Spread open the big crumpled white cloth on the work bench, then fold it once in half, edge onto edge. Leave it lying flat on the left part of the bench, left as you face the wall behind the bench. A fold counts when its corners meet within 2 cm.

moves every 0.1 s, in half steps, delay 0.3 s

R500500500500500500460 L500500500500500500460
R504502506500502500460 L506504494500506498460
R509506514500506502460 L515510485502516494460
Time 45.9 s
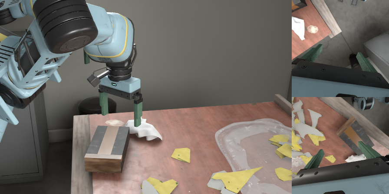C524 R483623490499600500419499559110e464537422 L435612590500600499419500559110e363568615

R517512523500512502460 L527518475502528490460
R524514531498516502460 L536524466503536488460
R526516535498520504460 L542528462503542484462
R526518537498520504472 L544528460503546484500
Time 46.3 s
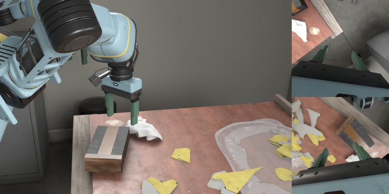C524 R484624492498600500421499562072e466537423 L437614588503600500425502566068e364569615

R528518539500520504500 L544528458503546484500
R528516539500520504500 L546530456503546482500e521518487
R528516539498520502500 L546530458503546482500
R526518539498520502500 L544528458503546482500
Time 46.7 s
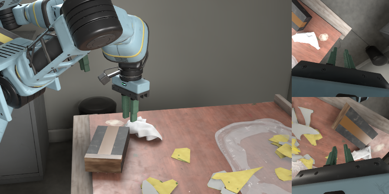C524 R490628500496600499431498572022e475538432 L446619579514599499450508586023e369574613

R526518539500520504500 L544528458503546482500
R528516539500522504500 L544530458505546484500
R528516539500522504500e522502549 L544530458505546484500
R528518539498520504500 L546530458503546482500
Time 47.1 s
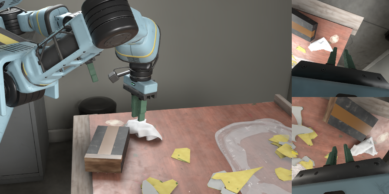C524 R496632508493600498443497582022e483540441 L456626570526596494484510598023e374579610

R528518539498520502500 L546530458503546482500
R526518539500520502500 L544532458503546484500
R526520539500518504500 L542532458503544484500
R526524537500518504500 L540534460503542484500
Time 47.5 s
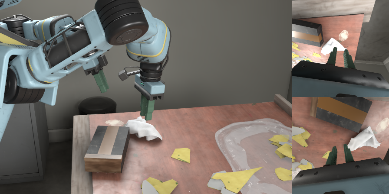C524 R502636517489599498457497590022e488541452 L466633560535593486520507598023e379585606

R524528533500516502500 L538540464503538486500
R521532529500514502500 L533544470501530488500e519530473
R517538521500510502500 L523550477502520492500e515528477
R511546515 L515554485502510496500e509530482
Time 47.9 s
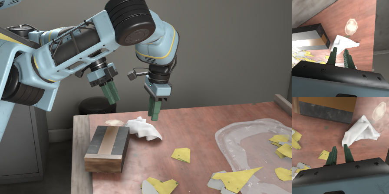C524 R508641525487599500471496596022e492544462 L476640551540588476551500586023e384593600

R507546512 L511554489500504498500e507530484
R506540510 L508548494
R504528506 L504532498
R502512502 L500514498
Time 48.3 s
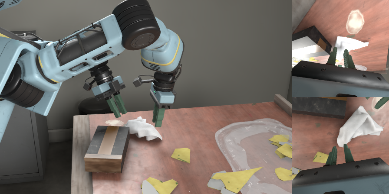C524 R511650529485599500477497597022e495549470 L480651547541587471562497578023e387600594

hold
hold
hold
L500506496
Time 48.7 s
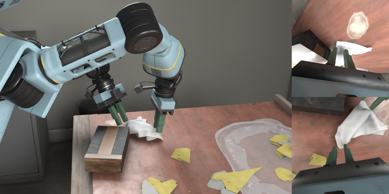C524 R511655530485599500477496597022e497552473 L481657546541586471562497578023e388604592

L495516486
L495524484
R500498500 L498526490
R502504498 L498522496
R504516498 L498514500
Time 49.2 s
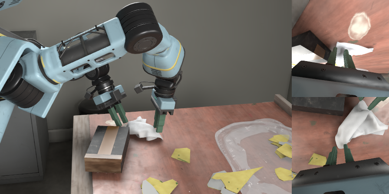C524 R511655530486599500477496597022e497552473 L481658545541586471562497578023e388605592

R504524498 L500508500
R502524498 L500508500
R502522498 L500508500
R502524500 L500510500
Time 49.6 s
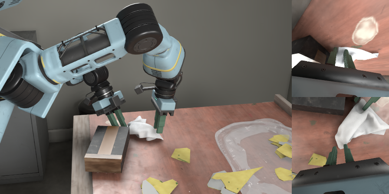C524 R512656530486599500477496597022e497553473 L480663543541586471562497578023e388608591

R502520502
R500514500 L500508500
R500508500
R500506500
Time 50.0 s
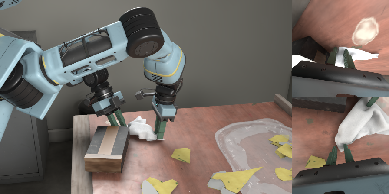C524 R512661529486599500477496597022e498556475 L480663543542586471562496578023e388608591

R502506502
R502508500
R500508500
R500508500500500500478 L500508500500500502478
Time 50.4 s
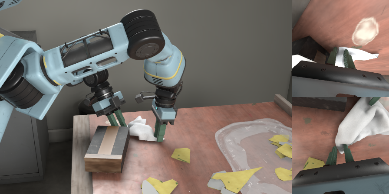C524 R512663529486599500477496597022e499557476 L480663543542586471562496578023e388608591

R500506500
hold
hold
hold
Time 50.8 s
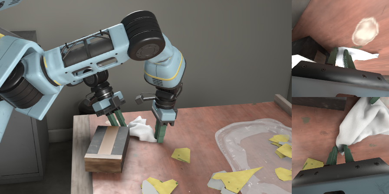C524 R512665530486599500477496597022e499558476 L480663543541586471562496578022e388608591

R500508498 L500508500
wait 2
R502498496 L500500500
R502488496498502500500 L500490498
R500474498498504500500 L500480498498498500500
R498464500498504498500 L498472498498498498500
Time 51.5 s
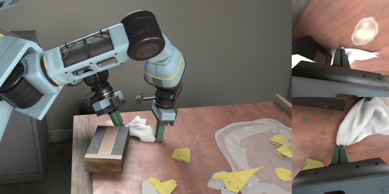C524 R512664530486599501477496597002e499558476 L480663543541586471562496578003e388608591

R500452498498506496500 L496464500496498498500
R502442498496508496500 L498454498496496498500
R502430496496512496500 L498444500496494498500
R502420496496516494500e482466469 L496438498494492496500e495468516
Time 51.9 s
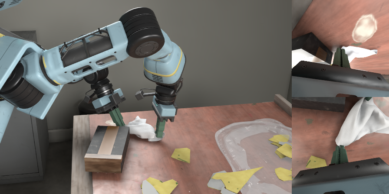C524 R512660529486599500479497598002e498555474 L480659543542586471561497579003e387606592

R504408494494518492500e478462469 L496430498492490496500
R506404494494522490500e477464473 L494426496492490498500
R506406494491528488500e477468475 L492428496494488498500
R506410492491530486500e479472479 L494430494494486498500
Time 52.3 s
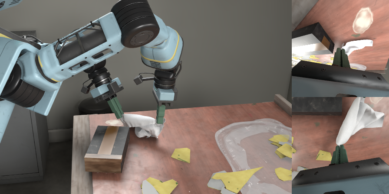C524 R513645529490599498487500599002e494547469 L479648543544584469558499582003e386601595

R506420492491530486500e479474483 L494438494492484500500
R506428492493530486500e483480487 L492444494492484500500
R506440492493528486500e488486491 L492454496494486500500
R506452494495524488500e488486497 L494462498496488502500
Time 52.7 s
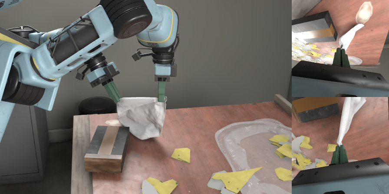C524 R514624527498600494507506600002e489540464 L478632542549582470550502586003e385594598

R506464496496520490500e490488500 L496472498496490502500
R504474496496516492500e494492500 L496480496496492502500
R502484498498510494500e500500498 L498488498
R502492498500506496500e504504496 L498494500498498500500
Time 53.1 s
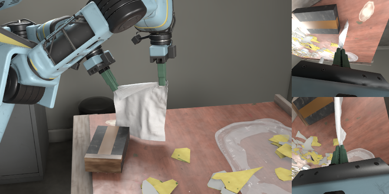C524 R515610526506599489528509596002e486536461 L477621541551581471540507591003e385588599

R502496498e504504498 L500498500500498500500
hold
hold
hold
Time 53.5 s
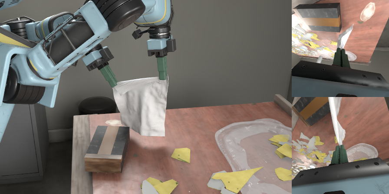C524 R516607525509599487536509593002e486536461 L476618541551581472537509592003e385586599

hold
hold
hold
hold
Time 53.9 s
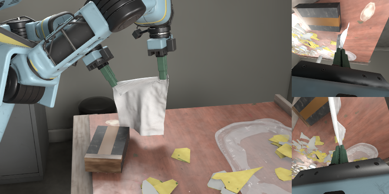C524 R516606525509599487537509593002e486536461 L476618541552581472536509593003e385586599

hold
R500500500
hold
hold
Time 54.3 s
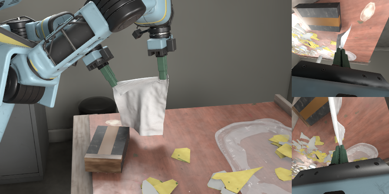C524 R516606525509599487537509593002e486536461 L476618541552581472536509593003e385586599

hold
hold
hold
hold
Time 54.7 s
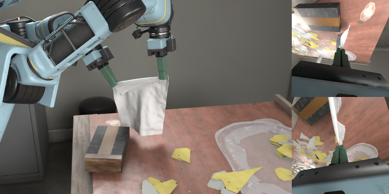C524 R516606525509599487537509593002e486536461 L476618541552581472536509593003e385586599

hold
hold
hold
hold
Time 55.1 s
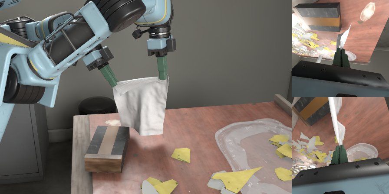C524 R516606525509599487537509593002e486536461 L476618541552581472536509593003e385586599

R514520531e516514533 L510518532
R525540565e531532567 L521538565
R534558586e538548582 L530554585
R536566588500498498500e536558582 L530560583
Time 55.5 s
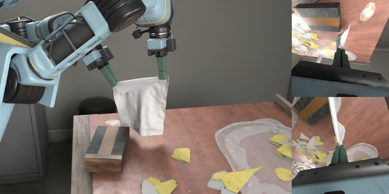C524 R516606525509599487537509593002e486536461 L476618541552581472536509593003e385586599

R529574571502498498500e529558571 L521564561
R523580557504500498500e523556553 L514570541502500498500
R520582549504500498500e518554547 L511572529504500498500
R518586547504498498500e518562545 L509572526
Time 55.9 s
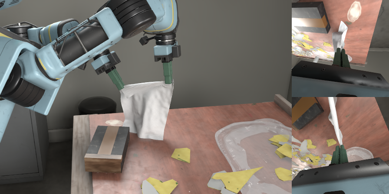C524 R522618541509599486536510593002e493545477 L482628556552581472536509593003e383593601

R518584545504500498500e514562543 L509568524504500500500
R518580543504500498500e510562542 L509566524504500500500
R518566543506500498500e508560540 L509552526504500498500
R516554541e502552534 L509538528504500498500
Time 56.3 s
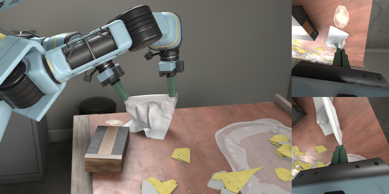C524 R526635552510599488536507593002e497558489 L485643564553581473537507593003e382601601

R516546539504500496500e500548534 L509526530506500498500
R516544541506500496500e496542538 L512524531
R518542539506500498500e492540538 L512524531504498500500e504510496
R516536537504500498500e490538535 L509520528504498500500e504506492
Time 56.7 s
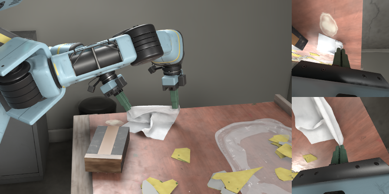C524 R530650561511599491536505593002e499571498 L487655569554581475537504593003e382607599

R509520522 L507508516504500498500
R502508506 L500504504
hold
hold
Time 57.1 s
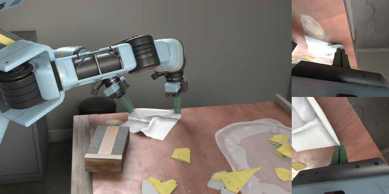C524 R533659570512599494536501593002e497580506 L489660576554581478536501593003e383609598

hold
R500496500500500500520 L500494500500500500520
R500490498 L500490500
R500488498 L500488500
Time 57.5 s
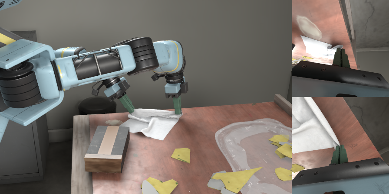C524 R533660571513599494536501593002e497581507 L489660577555581479536500593003e383609597

R498486496 L500486498
R496476492 L498474494
R491464486 L496462490
R482462469502502502500 L491460478502502504500
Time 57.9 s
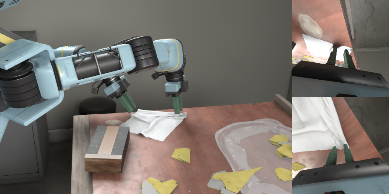C524 R533658570513599494536501593022e497580506 L489658577555581479536500593023e383608598

R473468449506504504500 L484468467506504508500
R464486426508506508500 L480486451511506513500
R453502408508508510500 L475500439513508515500e515474485
R449510402509510512500 L473506433513510517500
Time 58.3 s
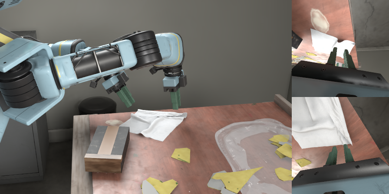C524 R531651565512599495537500593022e499575500 L488651573553582479537500593023e383604599

R452510410510508509500 L473508441511508517500
R460514426508506508500 L478512451509506514500
R469518443504504506500 L482516463506504508500
R478524459 L487524475502502504500
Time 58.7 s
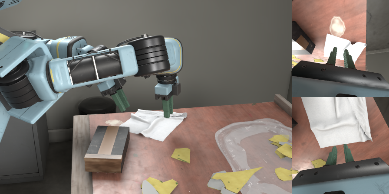C524 R521651546506600502543496590022e503571477 L482651560542589484543496590023e386599596

R485526473e499518470 L491526480
R491518484 L495516488e502504498
hold
hold
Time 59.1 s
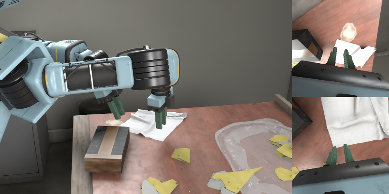C524 R514655535503600505545494589022e503574460 L479655553537592487546495589023e388599593

hold
R502502500 L502502500
R502508492 L504508498
R499516484 L504516496
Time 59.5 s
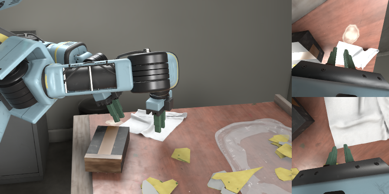C524 R514656533503600505545494589022e503575459 L478656552537592486546495589023e388600593

R499520486 L504520496
R500520490 L502522498
R500520494 L502520500
R500520498 L500520500
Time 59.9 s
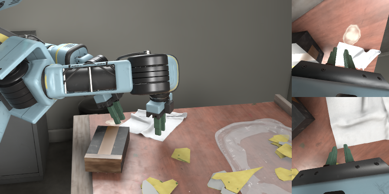C524 R514659531503600505545494589022e503576457 L479659551537592486546495589023e389601592

R500516500 L500516500
R500510500 L500510500
R500508500 L500506500
R502508500 L500508500
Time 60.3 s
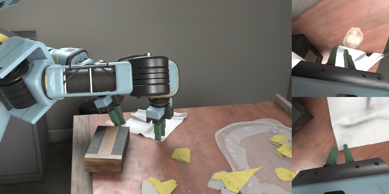C524 R514663530503600505545494589022e503577457 L479663551537592486546495589023e389604591

R502508500
R500506500
R500508500
R500508500500500500478 L500508500502500502478
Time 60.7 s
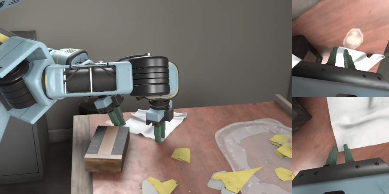C524 R514665530503600505545494589022e503578458 L479663551537592486546495589022e389604591

hold
hold
L502508502500500500500
R502506500
hold
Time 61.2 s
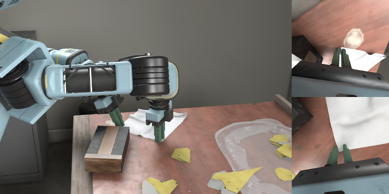C524 R513665530503600504545495589008e503578458 L479663551537592487546495589003e389604590

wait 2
R502498502 L500498502
R502488504 L502488504500500500500
R504476506 L504476506500500496500
R506466510502500498500 L506466508500500494500
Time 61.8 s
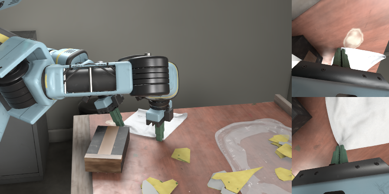C524 R514665530503600505545494589002e503578458 L479663551537592487546495589002e389604590

R511454513 L509456514500500492500
R515446519502500498500 L513448519500500490500
R519436525502498496500 L515438523501500488500
R522426531502498494500 L519428527503500484500e491460520
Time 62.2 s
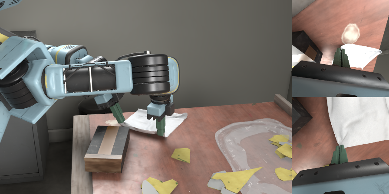C524 R515659532504600506545493589002e503576458 L480658552540591487546493589002e389602592

R528420539504498494500 L524422535505500482500e493456518
R532418542504498492500 L528420539507500482500
R536420548504498492500 L532422544509500480500
R539424554506498490500 L534426548511500479500
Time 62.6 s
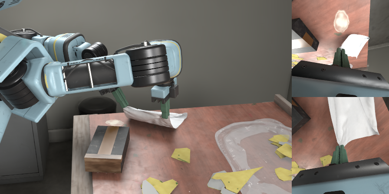C524 R519644538507599507544490589002e502571460 L484643558549586488544487589002e387596596

R543430560506498490500e494474548 L537430552513500477500
R547432562505498488500e495480556 L539434556517502475500
R549440566505498488500 L541440560519502475500
R551442570507498488500 L543446562521502473500
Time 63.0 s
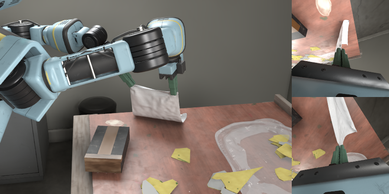C524 R528627549513598511542484589002e501564468 L491627568561579494542474587002e385589598

R549450568507498488500 L541450560523504473500
R545456562507498488500 L539456558521504475500
R541466554506498490500 L535466550519502479500e500492498
R536472546504498492500 L530474541517502481500
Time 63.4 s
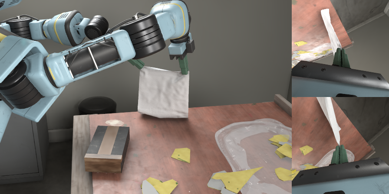C524 R539614564521597516539477589002e499560481 L500614581576565503536454581002e384585599

R530478537504500492500 L524478533515502485500
R522482531504500494500 L517484527511502487500
R515488521502500496500 L511490517508502492500
R509496512 L507496512504502496500
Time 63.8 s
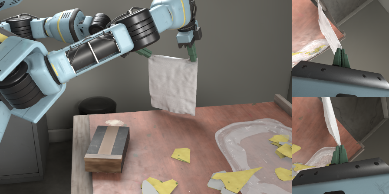C524 R547607575527594519536472589002e496559496 L507607591585552509530439573002e385584599

R504498504502500498500 L504498506
hold
hold
hold
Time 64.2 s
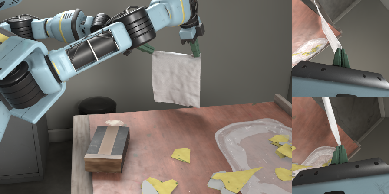C524 R550605579530593520535470588002e494560502 L510605595587547510528433569002e385584599

L500500500
hold
hold
hold
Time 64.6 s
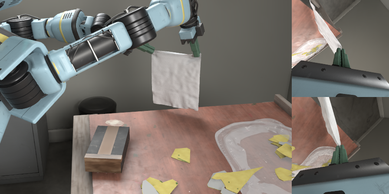C524 R550605579530593521535469588002e494559502 L510605595587547510528434569002e385584598

hold
hold
hold
hold
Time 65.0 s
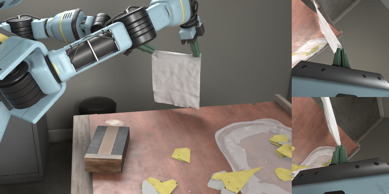C524 R550605579530593521535469588002e494559502 L510605595587547510528434569002e385584598

hold
hold
hold
hold
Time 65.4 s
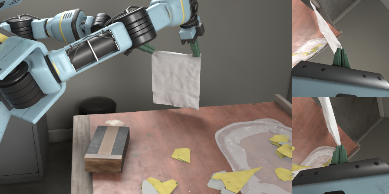C524 R550605579530593521535469588002e494559502 L510605595587547510528434569002e385584598

hold
hold
hold
hold
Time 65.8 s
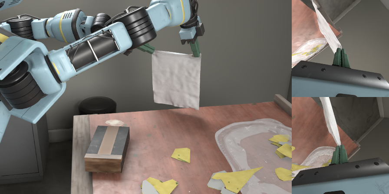C524 R550605579530593521535469588002e494559502 L510605595587547510528434569002e385584598

hold
hold
hold
hold
hold
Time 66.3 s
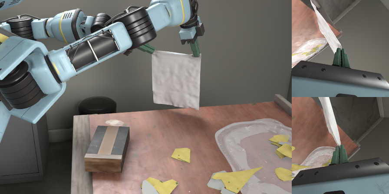C524 R550605579530593521535469588002e494559502 L510605595587547510528434569002e385584598

R489520471494500502500 L488518469490498502500
R477542437490498506500 L475538435480498507500
R472556417489498511500 L468552417477500511500e492522510
R470562415489498511500 L468558415473500513500e498522504
R470568423489498511500 L470566423475498513500
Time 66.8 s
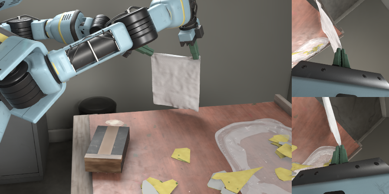C524 R548608575529594518535472589002e495559499 L508607590587549508528438573002e385585599

R475570433491498510500 L475568433477498515500
R477572439492500508500 L477570439479498517500
R477574441492500508500 L477570439479498517500
R477572443492500508500 L477568441479498517500
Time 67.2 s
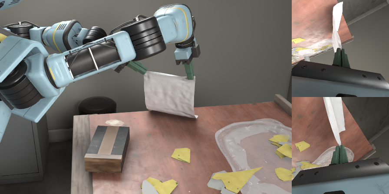C524 R542621558522597511536481592002e500561482 L501621573582558499532455583002e384591600

R479572443492500508500 L477568443479496517500e507532484
R479568447492498508500e506532464 L479564445481498515500e507528484
R479562449492498506500 L479560447483498515500e505530484
R482554453494500504500 L482550453485498513500e503528486
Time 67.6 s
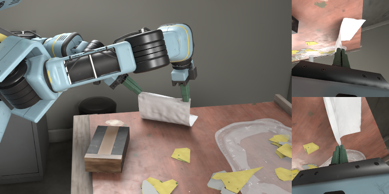C524 R537635546516598507536488592002e502566472 L497634562575566492535471589002e385599598

R484546459494500504500 L482544457485500511500e503526486
R486544461494500506500 L484540459485500511500
R486542461494500504500 L484538463487500511500
R486540461496500504500 L484538463489500511500
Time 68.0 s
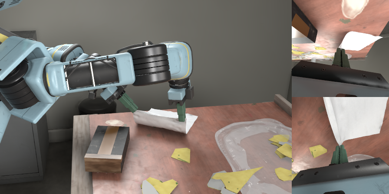C524 R533650534511599501536495593002e503572464 L492648549567573483536489593002e386605594

R486534467496500504500 L486534465488500509500
R491522478 L493520478
hold
hold
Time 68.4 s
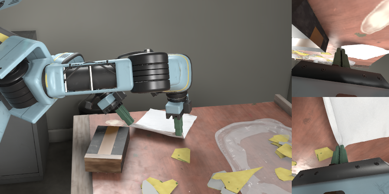C524 R529659525508600498536499593002e503576459 L489656541561575476536501593002e387611591

hold
hold
hold
L500500502
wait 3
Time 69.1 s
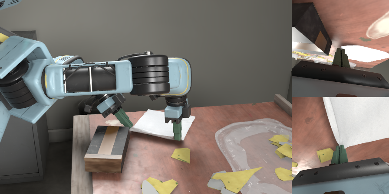C524 R529660524507600497536500593002e503577457 L488657539560576474536503593002e387613590

R504482510 L502486510
R509462522500498500500 L507470522502498498500
R512450533 L512462533504498496500
R514446541500498500500 L516458541504498494500
R519448553 L521456553506498492500
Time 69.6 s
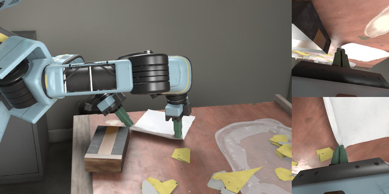C524 R529658525507600497536500593002e503576458 L489655541561575475536503593002e387612590

R523454561500498500500 L521460561508500492500e497472518
R525466567 L525468569508500490500e495476518
R525482569500500498500 L525482569508500490500
R525500567502500496500 L525500565508500490500
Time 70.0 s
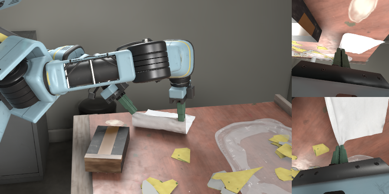C524 R533646536507600498535500594002e503571466 L492646551565573478535497594002e386608593

R523516561 L521516559510500492500
R521528557504500496500 L521530555510500492500
R521534551504500496500 L519536551508500494500
R518536543504500496500 L516536543506500494500
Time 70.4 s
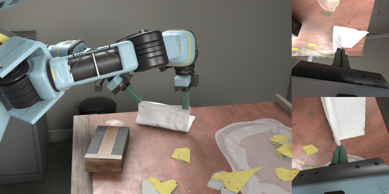C524 R538644550508600498535499594002e502570481 L498644565570569482534489593002e385605596

R514534539 L514534537506500494500
R512528531502500498500 L512530531
R509524526 L509526524504500498500
R507524520 L507524520
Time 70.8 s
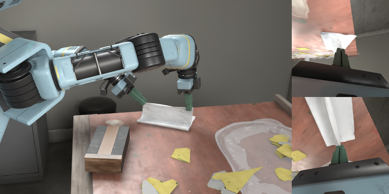C524 R543651561511599500535496594002e501575494 L502651576573566486534482592002e385609594

R507526518 L507526518
R507526518 L505526518
R507524518 L505522516
R504514510502500498500 L502514510
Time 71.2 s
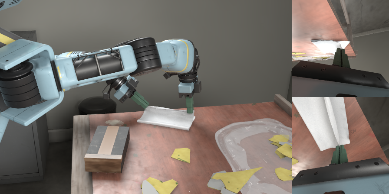C524 R544656565511599501535496594002e499580502 L504656580575565487534479592002e386612592

hold
hold
L500500500
R500500502500500502520 L500500500500500500520
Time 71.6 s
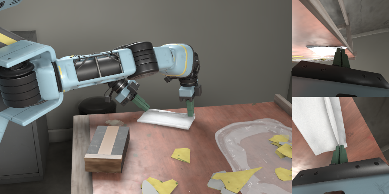C524 R546661569512599501535495594002e497584507 L505661584575565487533479592002e387614589

R500496500 L500494500
R500490500 L500490500
R500488500 L500488500
R502486500 L498486502
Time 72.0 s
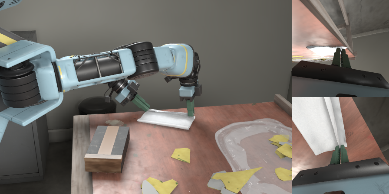C524 R546661569511599502535495594011e497584507 L505661584575565488533479592012e387614589

R504474498 L496474502
R502462496 L492460502500500500540e491474526
R480462491500500502500 L484450503500500500540
R453472484500500506500 L476448505500500500540
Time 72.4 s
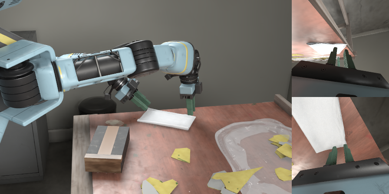C524 R546658569511599501535495594022e497583507 L504658584575565488533479592022e387613590

R427484480500500508500 L468450506500500500540
R409494476500500510500e515474439 L462450508500500500531
R403498475501500512500 L458452506500500502500
R409502476503500512500 L454450508500500506500
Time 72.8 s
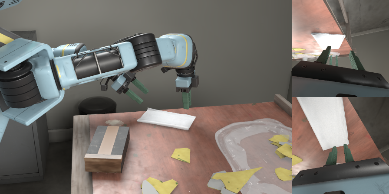C524 R541651567510600502535495594022e499577501 L501649584575565488533479592059e383608597

R439512479 L444454509501500516500
R471520481 L434456511503498528500
R489522483 L430460511504498534500
R495524482 L432464511504498534500e487442517
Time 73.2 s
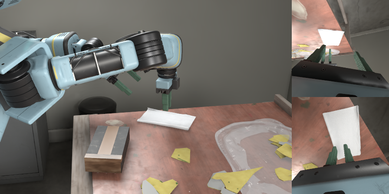C524 R520651561502600503535496594022e501572489 L490637586572568488534480592090e376602607

R495520486 L442470509503498528500
R496514492 L458478506501498522500
R498506496 L478488501501498512500
L494496500
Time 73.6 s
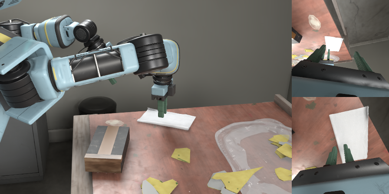C524 R517656557501600503535497594022e502573485 L476628589555583492536485592090e371591612

L500500500500500502500
hold
hold
hold
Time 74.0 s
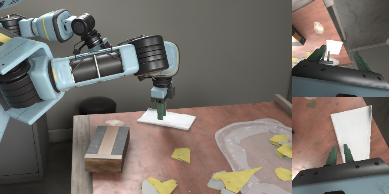C524 R516657556501600503535497594022e503573484 L471626589549587493536487592090e370587613

hold
L500502500
L500502498
hold
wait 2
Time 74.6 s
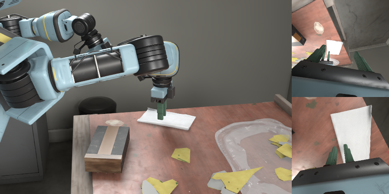C524 R516657556501600503535497594022e503573484 L472626589548587493536488592090e371587613

R500506500
R502514500
R502520500
R500522500
R500522500
R500522500
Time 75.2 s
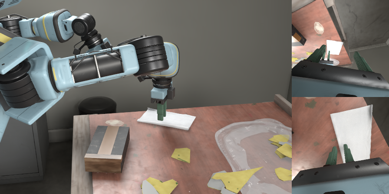C524 R517658556501600503535497594022e503574484 L472626589548587493536488592090e371587613

R500518500
R500512500
R500508500
R500508500
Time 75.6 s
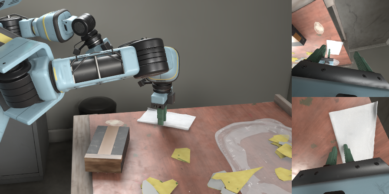C524 R517663556501600503535497594022e503576486 L472626589548587493536488592090e371587613

R500508500
R500508500
R500510500
hold
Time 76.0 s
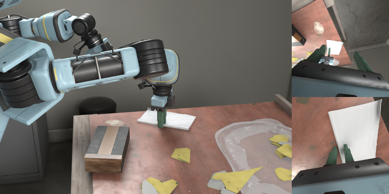C524 R517665556501600503535497594022e503577486 L472626589548587493536488592090e371587613

R500508500498500502478
hold
hold
hold
hold
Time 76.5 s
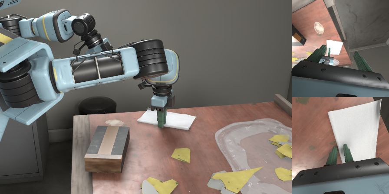C524 R517665557501600503535497594014e503577486 L471626589548587493536488592090e371587613

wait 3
R503488484506492498500
R506474468514484495500
R508468460520480495500
R506472458518480495500
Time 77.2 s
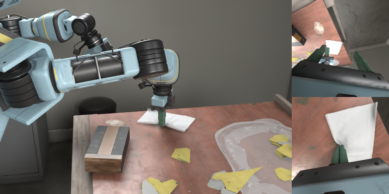C524 R517665557501600503535497594002e503577487 L471626589548587493536488592090e371587613

R508478450514482497500
R511484437508482500500
R514492423504480500500
R518496415502480500500
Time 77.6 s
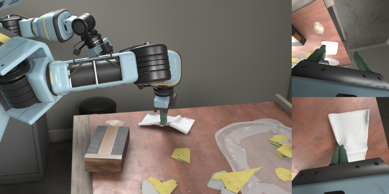C524 R518659549503599516522484596002e504575470 L471626589548587493536488592090e371587613

R518498413500482500500
R516500415498482500500
R516500413498482500500
R518500411498482500500
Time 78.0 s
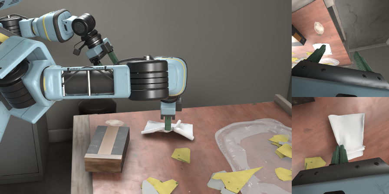C524 R521656533501598521508479597002e502579451 L472626589548587493536488592090e371587613

R518500411498482500500
R518500415500482500500
R516502421498484500500
R514506425496488500500
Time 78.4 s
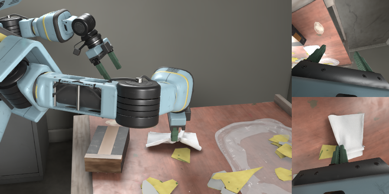C524 R525656514499598521494479598002e496586434 L472626589548587493536488592090e371587613

R511510439496492500500
R510514453496494500500e483510479
R510518459494496498500e487504485
R508520460494500498500
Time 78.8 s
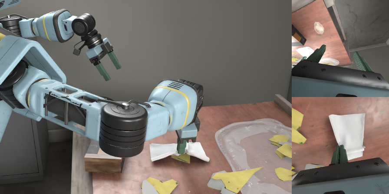C524 R529657496496598519483480597002e488594422 L472626589548587493536488592090e371587613

R508520464494500498500
R506520468494500500500
R503512480496500500500
hold
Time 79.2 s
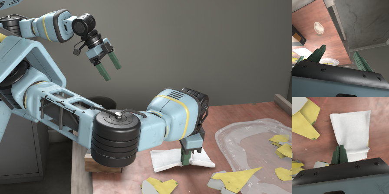C524 R531660486497599516480484597002e485597418 L472626589548587493536488592090e371587613

hold
hold
R500496502500500500520
R500492502
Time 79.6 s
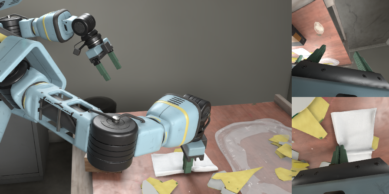C524 R531663482497599513480486597002e483598417 L472626589548587493536488592090e371587613

R500490500
R500488500
R500478500
R502468502498500500523
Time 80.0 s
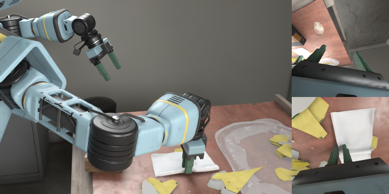C524 R531662482497599513480486597022e483598417 L472626589548587493536488592090e371587613

R513468517494502498500
R526474535490504496500
R536486548486506497500
R541496556486506497500
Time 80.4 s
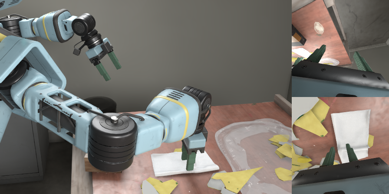C524 R532657482497599513480487597036e483598417 L472626589548587493536488592090e371587613

R537506550488504497500
R530514543492504498500
R524518531
R519518525
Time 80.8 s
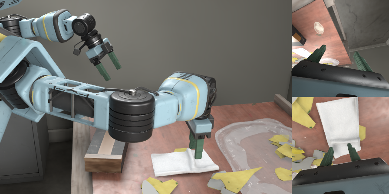C524 R539654492499600504484496599045e493589429 L472626589548587493536488592090e371587613

R511512513
hold
hold
hold
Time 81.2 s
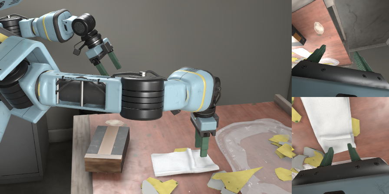C524 R545658500500600500486500599045e499583440 L472626589548587493536488592090e371587613

R500502500
R500510500
R500520500
R502526498
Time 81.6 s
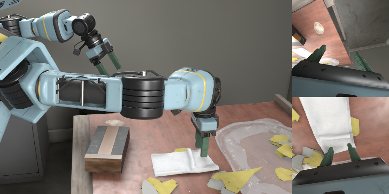C524 R545658500500600500486500599045e499583441 L472626589548587493536488592090e371587613

R502524500
R500516500
R498508500
R500506500
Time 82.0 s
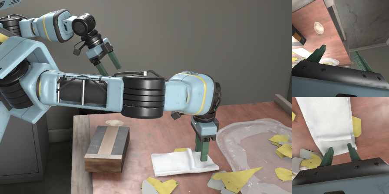C524 R545662499500600500486500599045e499583442 L472626589548587493536488592090e371587613

R500504500
R500504500
R500504500
R502504498500502500500
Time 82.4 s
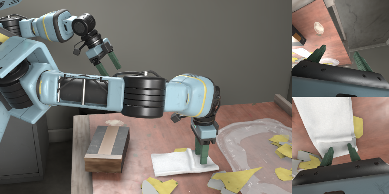C524 R545664500500600500486500599045e499584443 L472626589548587493536488592090e371587613

R506506498500506500500
R508506496500510500500
R510504494498512500500
R510504494498514500500
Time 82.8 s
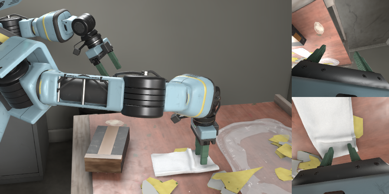C524 R545665500500600500487500599045e499584443 L471626589548587493536488592090e371587613

R510506494500514500500
R508506494500512500500
R508506494498508500500
R506506496498504500500
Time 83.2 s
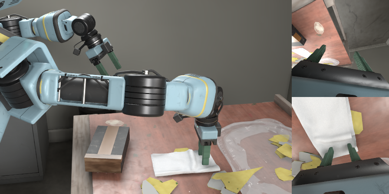C524 R547665499500600500494500600045e500583444 L471626589548587493536488592090e371587613

hold
hold
R500480498
R500458496
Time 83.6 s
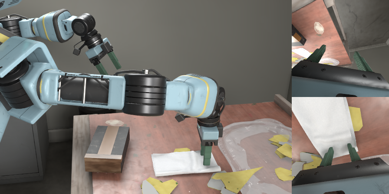C524 R548665498500600500500500600045e500583444 L471626589548587493536488592090e371587613

R498446498
R494446500500502500540
R480442503500502500540
R464440504500500500540
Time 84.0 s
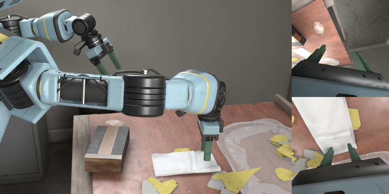C524 R548659498500600500500500600045e499583443 L472626589548587493536488592090e371587613

R446436507500500500528 L500500500
R436434509
R434434509
R434434509
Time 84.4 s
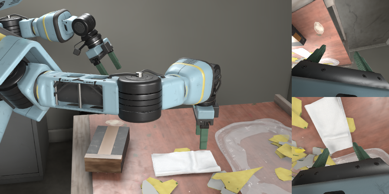C524 R542646499500600500501500600083e497582438 L472626589548587493536488592090e371587613

R434436509
R438440509
R452452506
R468468504
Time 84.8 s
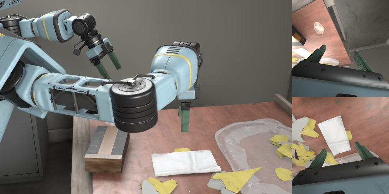C524 R528631501501600500501500600090e495584432 L472626589548587493536488592090e371587613

R482484503
hold
R500500500
hold
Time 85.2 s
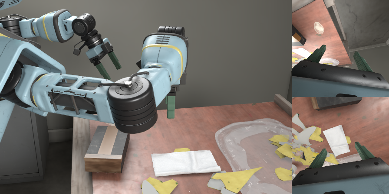C524 R519622502500600500501500600090e494583431 L472626589548587493536488592090e371587613

hold
hold
hold
hold
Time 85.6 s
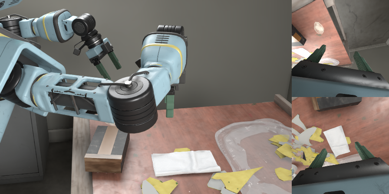C524 R518622502500600500501500600090e494583431 L472626589548587493536488592090e371587613

hold
hold
hold
hold
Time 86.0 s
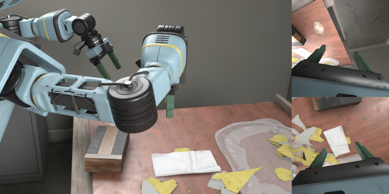C524 R518622502500600500501500600090e494583431 L472626589548587493536488592090e371587613

hold
hold
hold
hold
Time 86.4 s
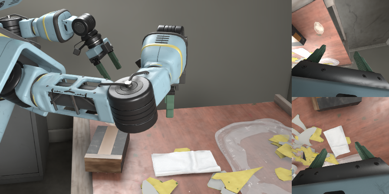C524 R518622502500600500501500600090e494583431 L472626589548587493536488592090e371587613

done
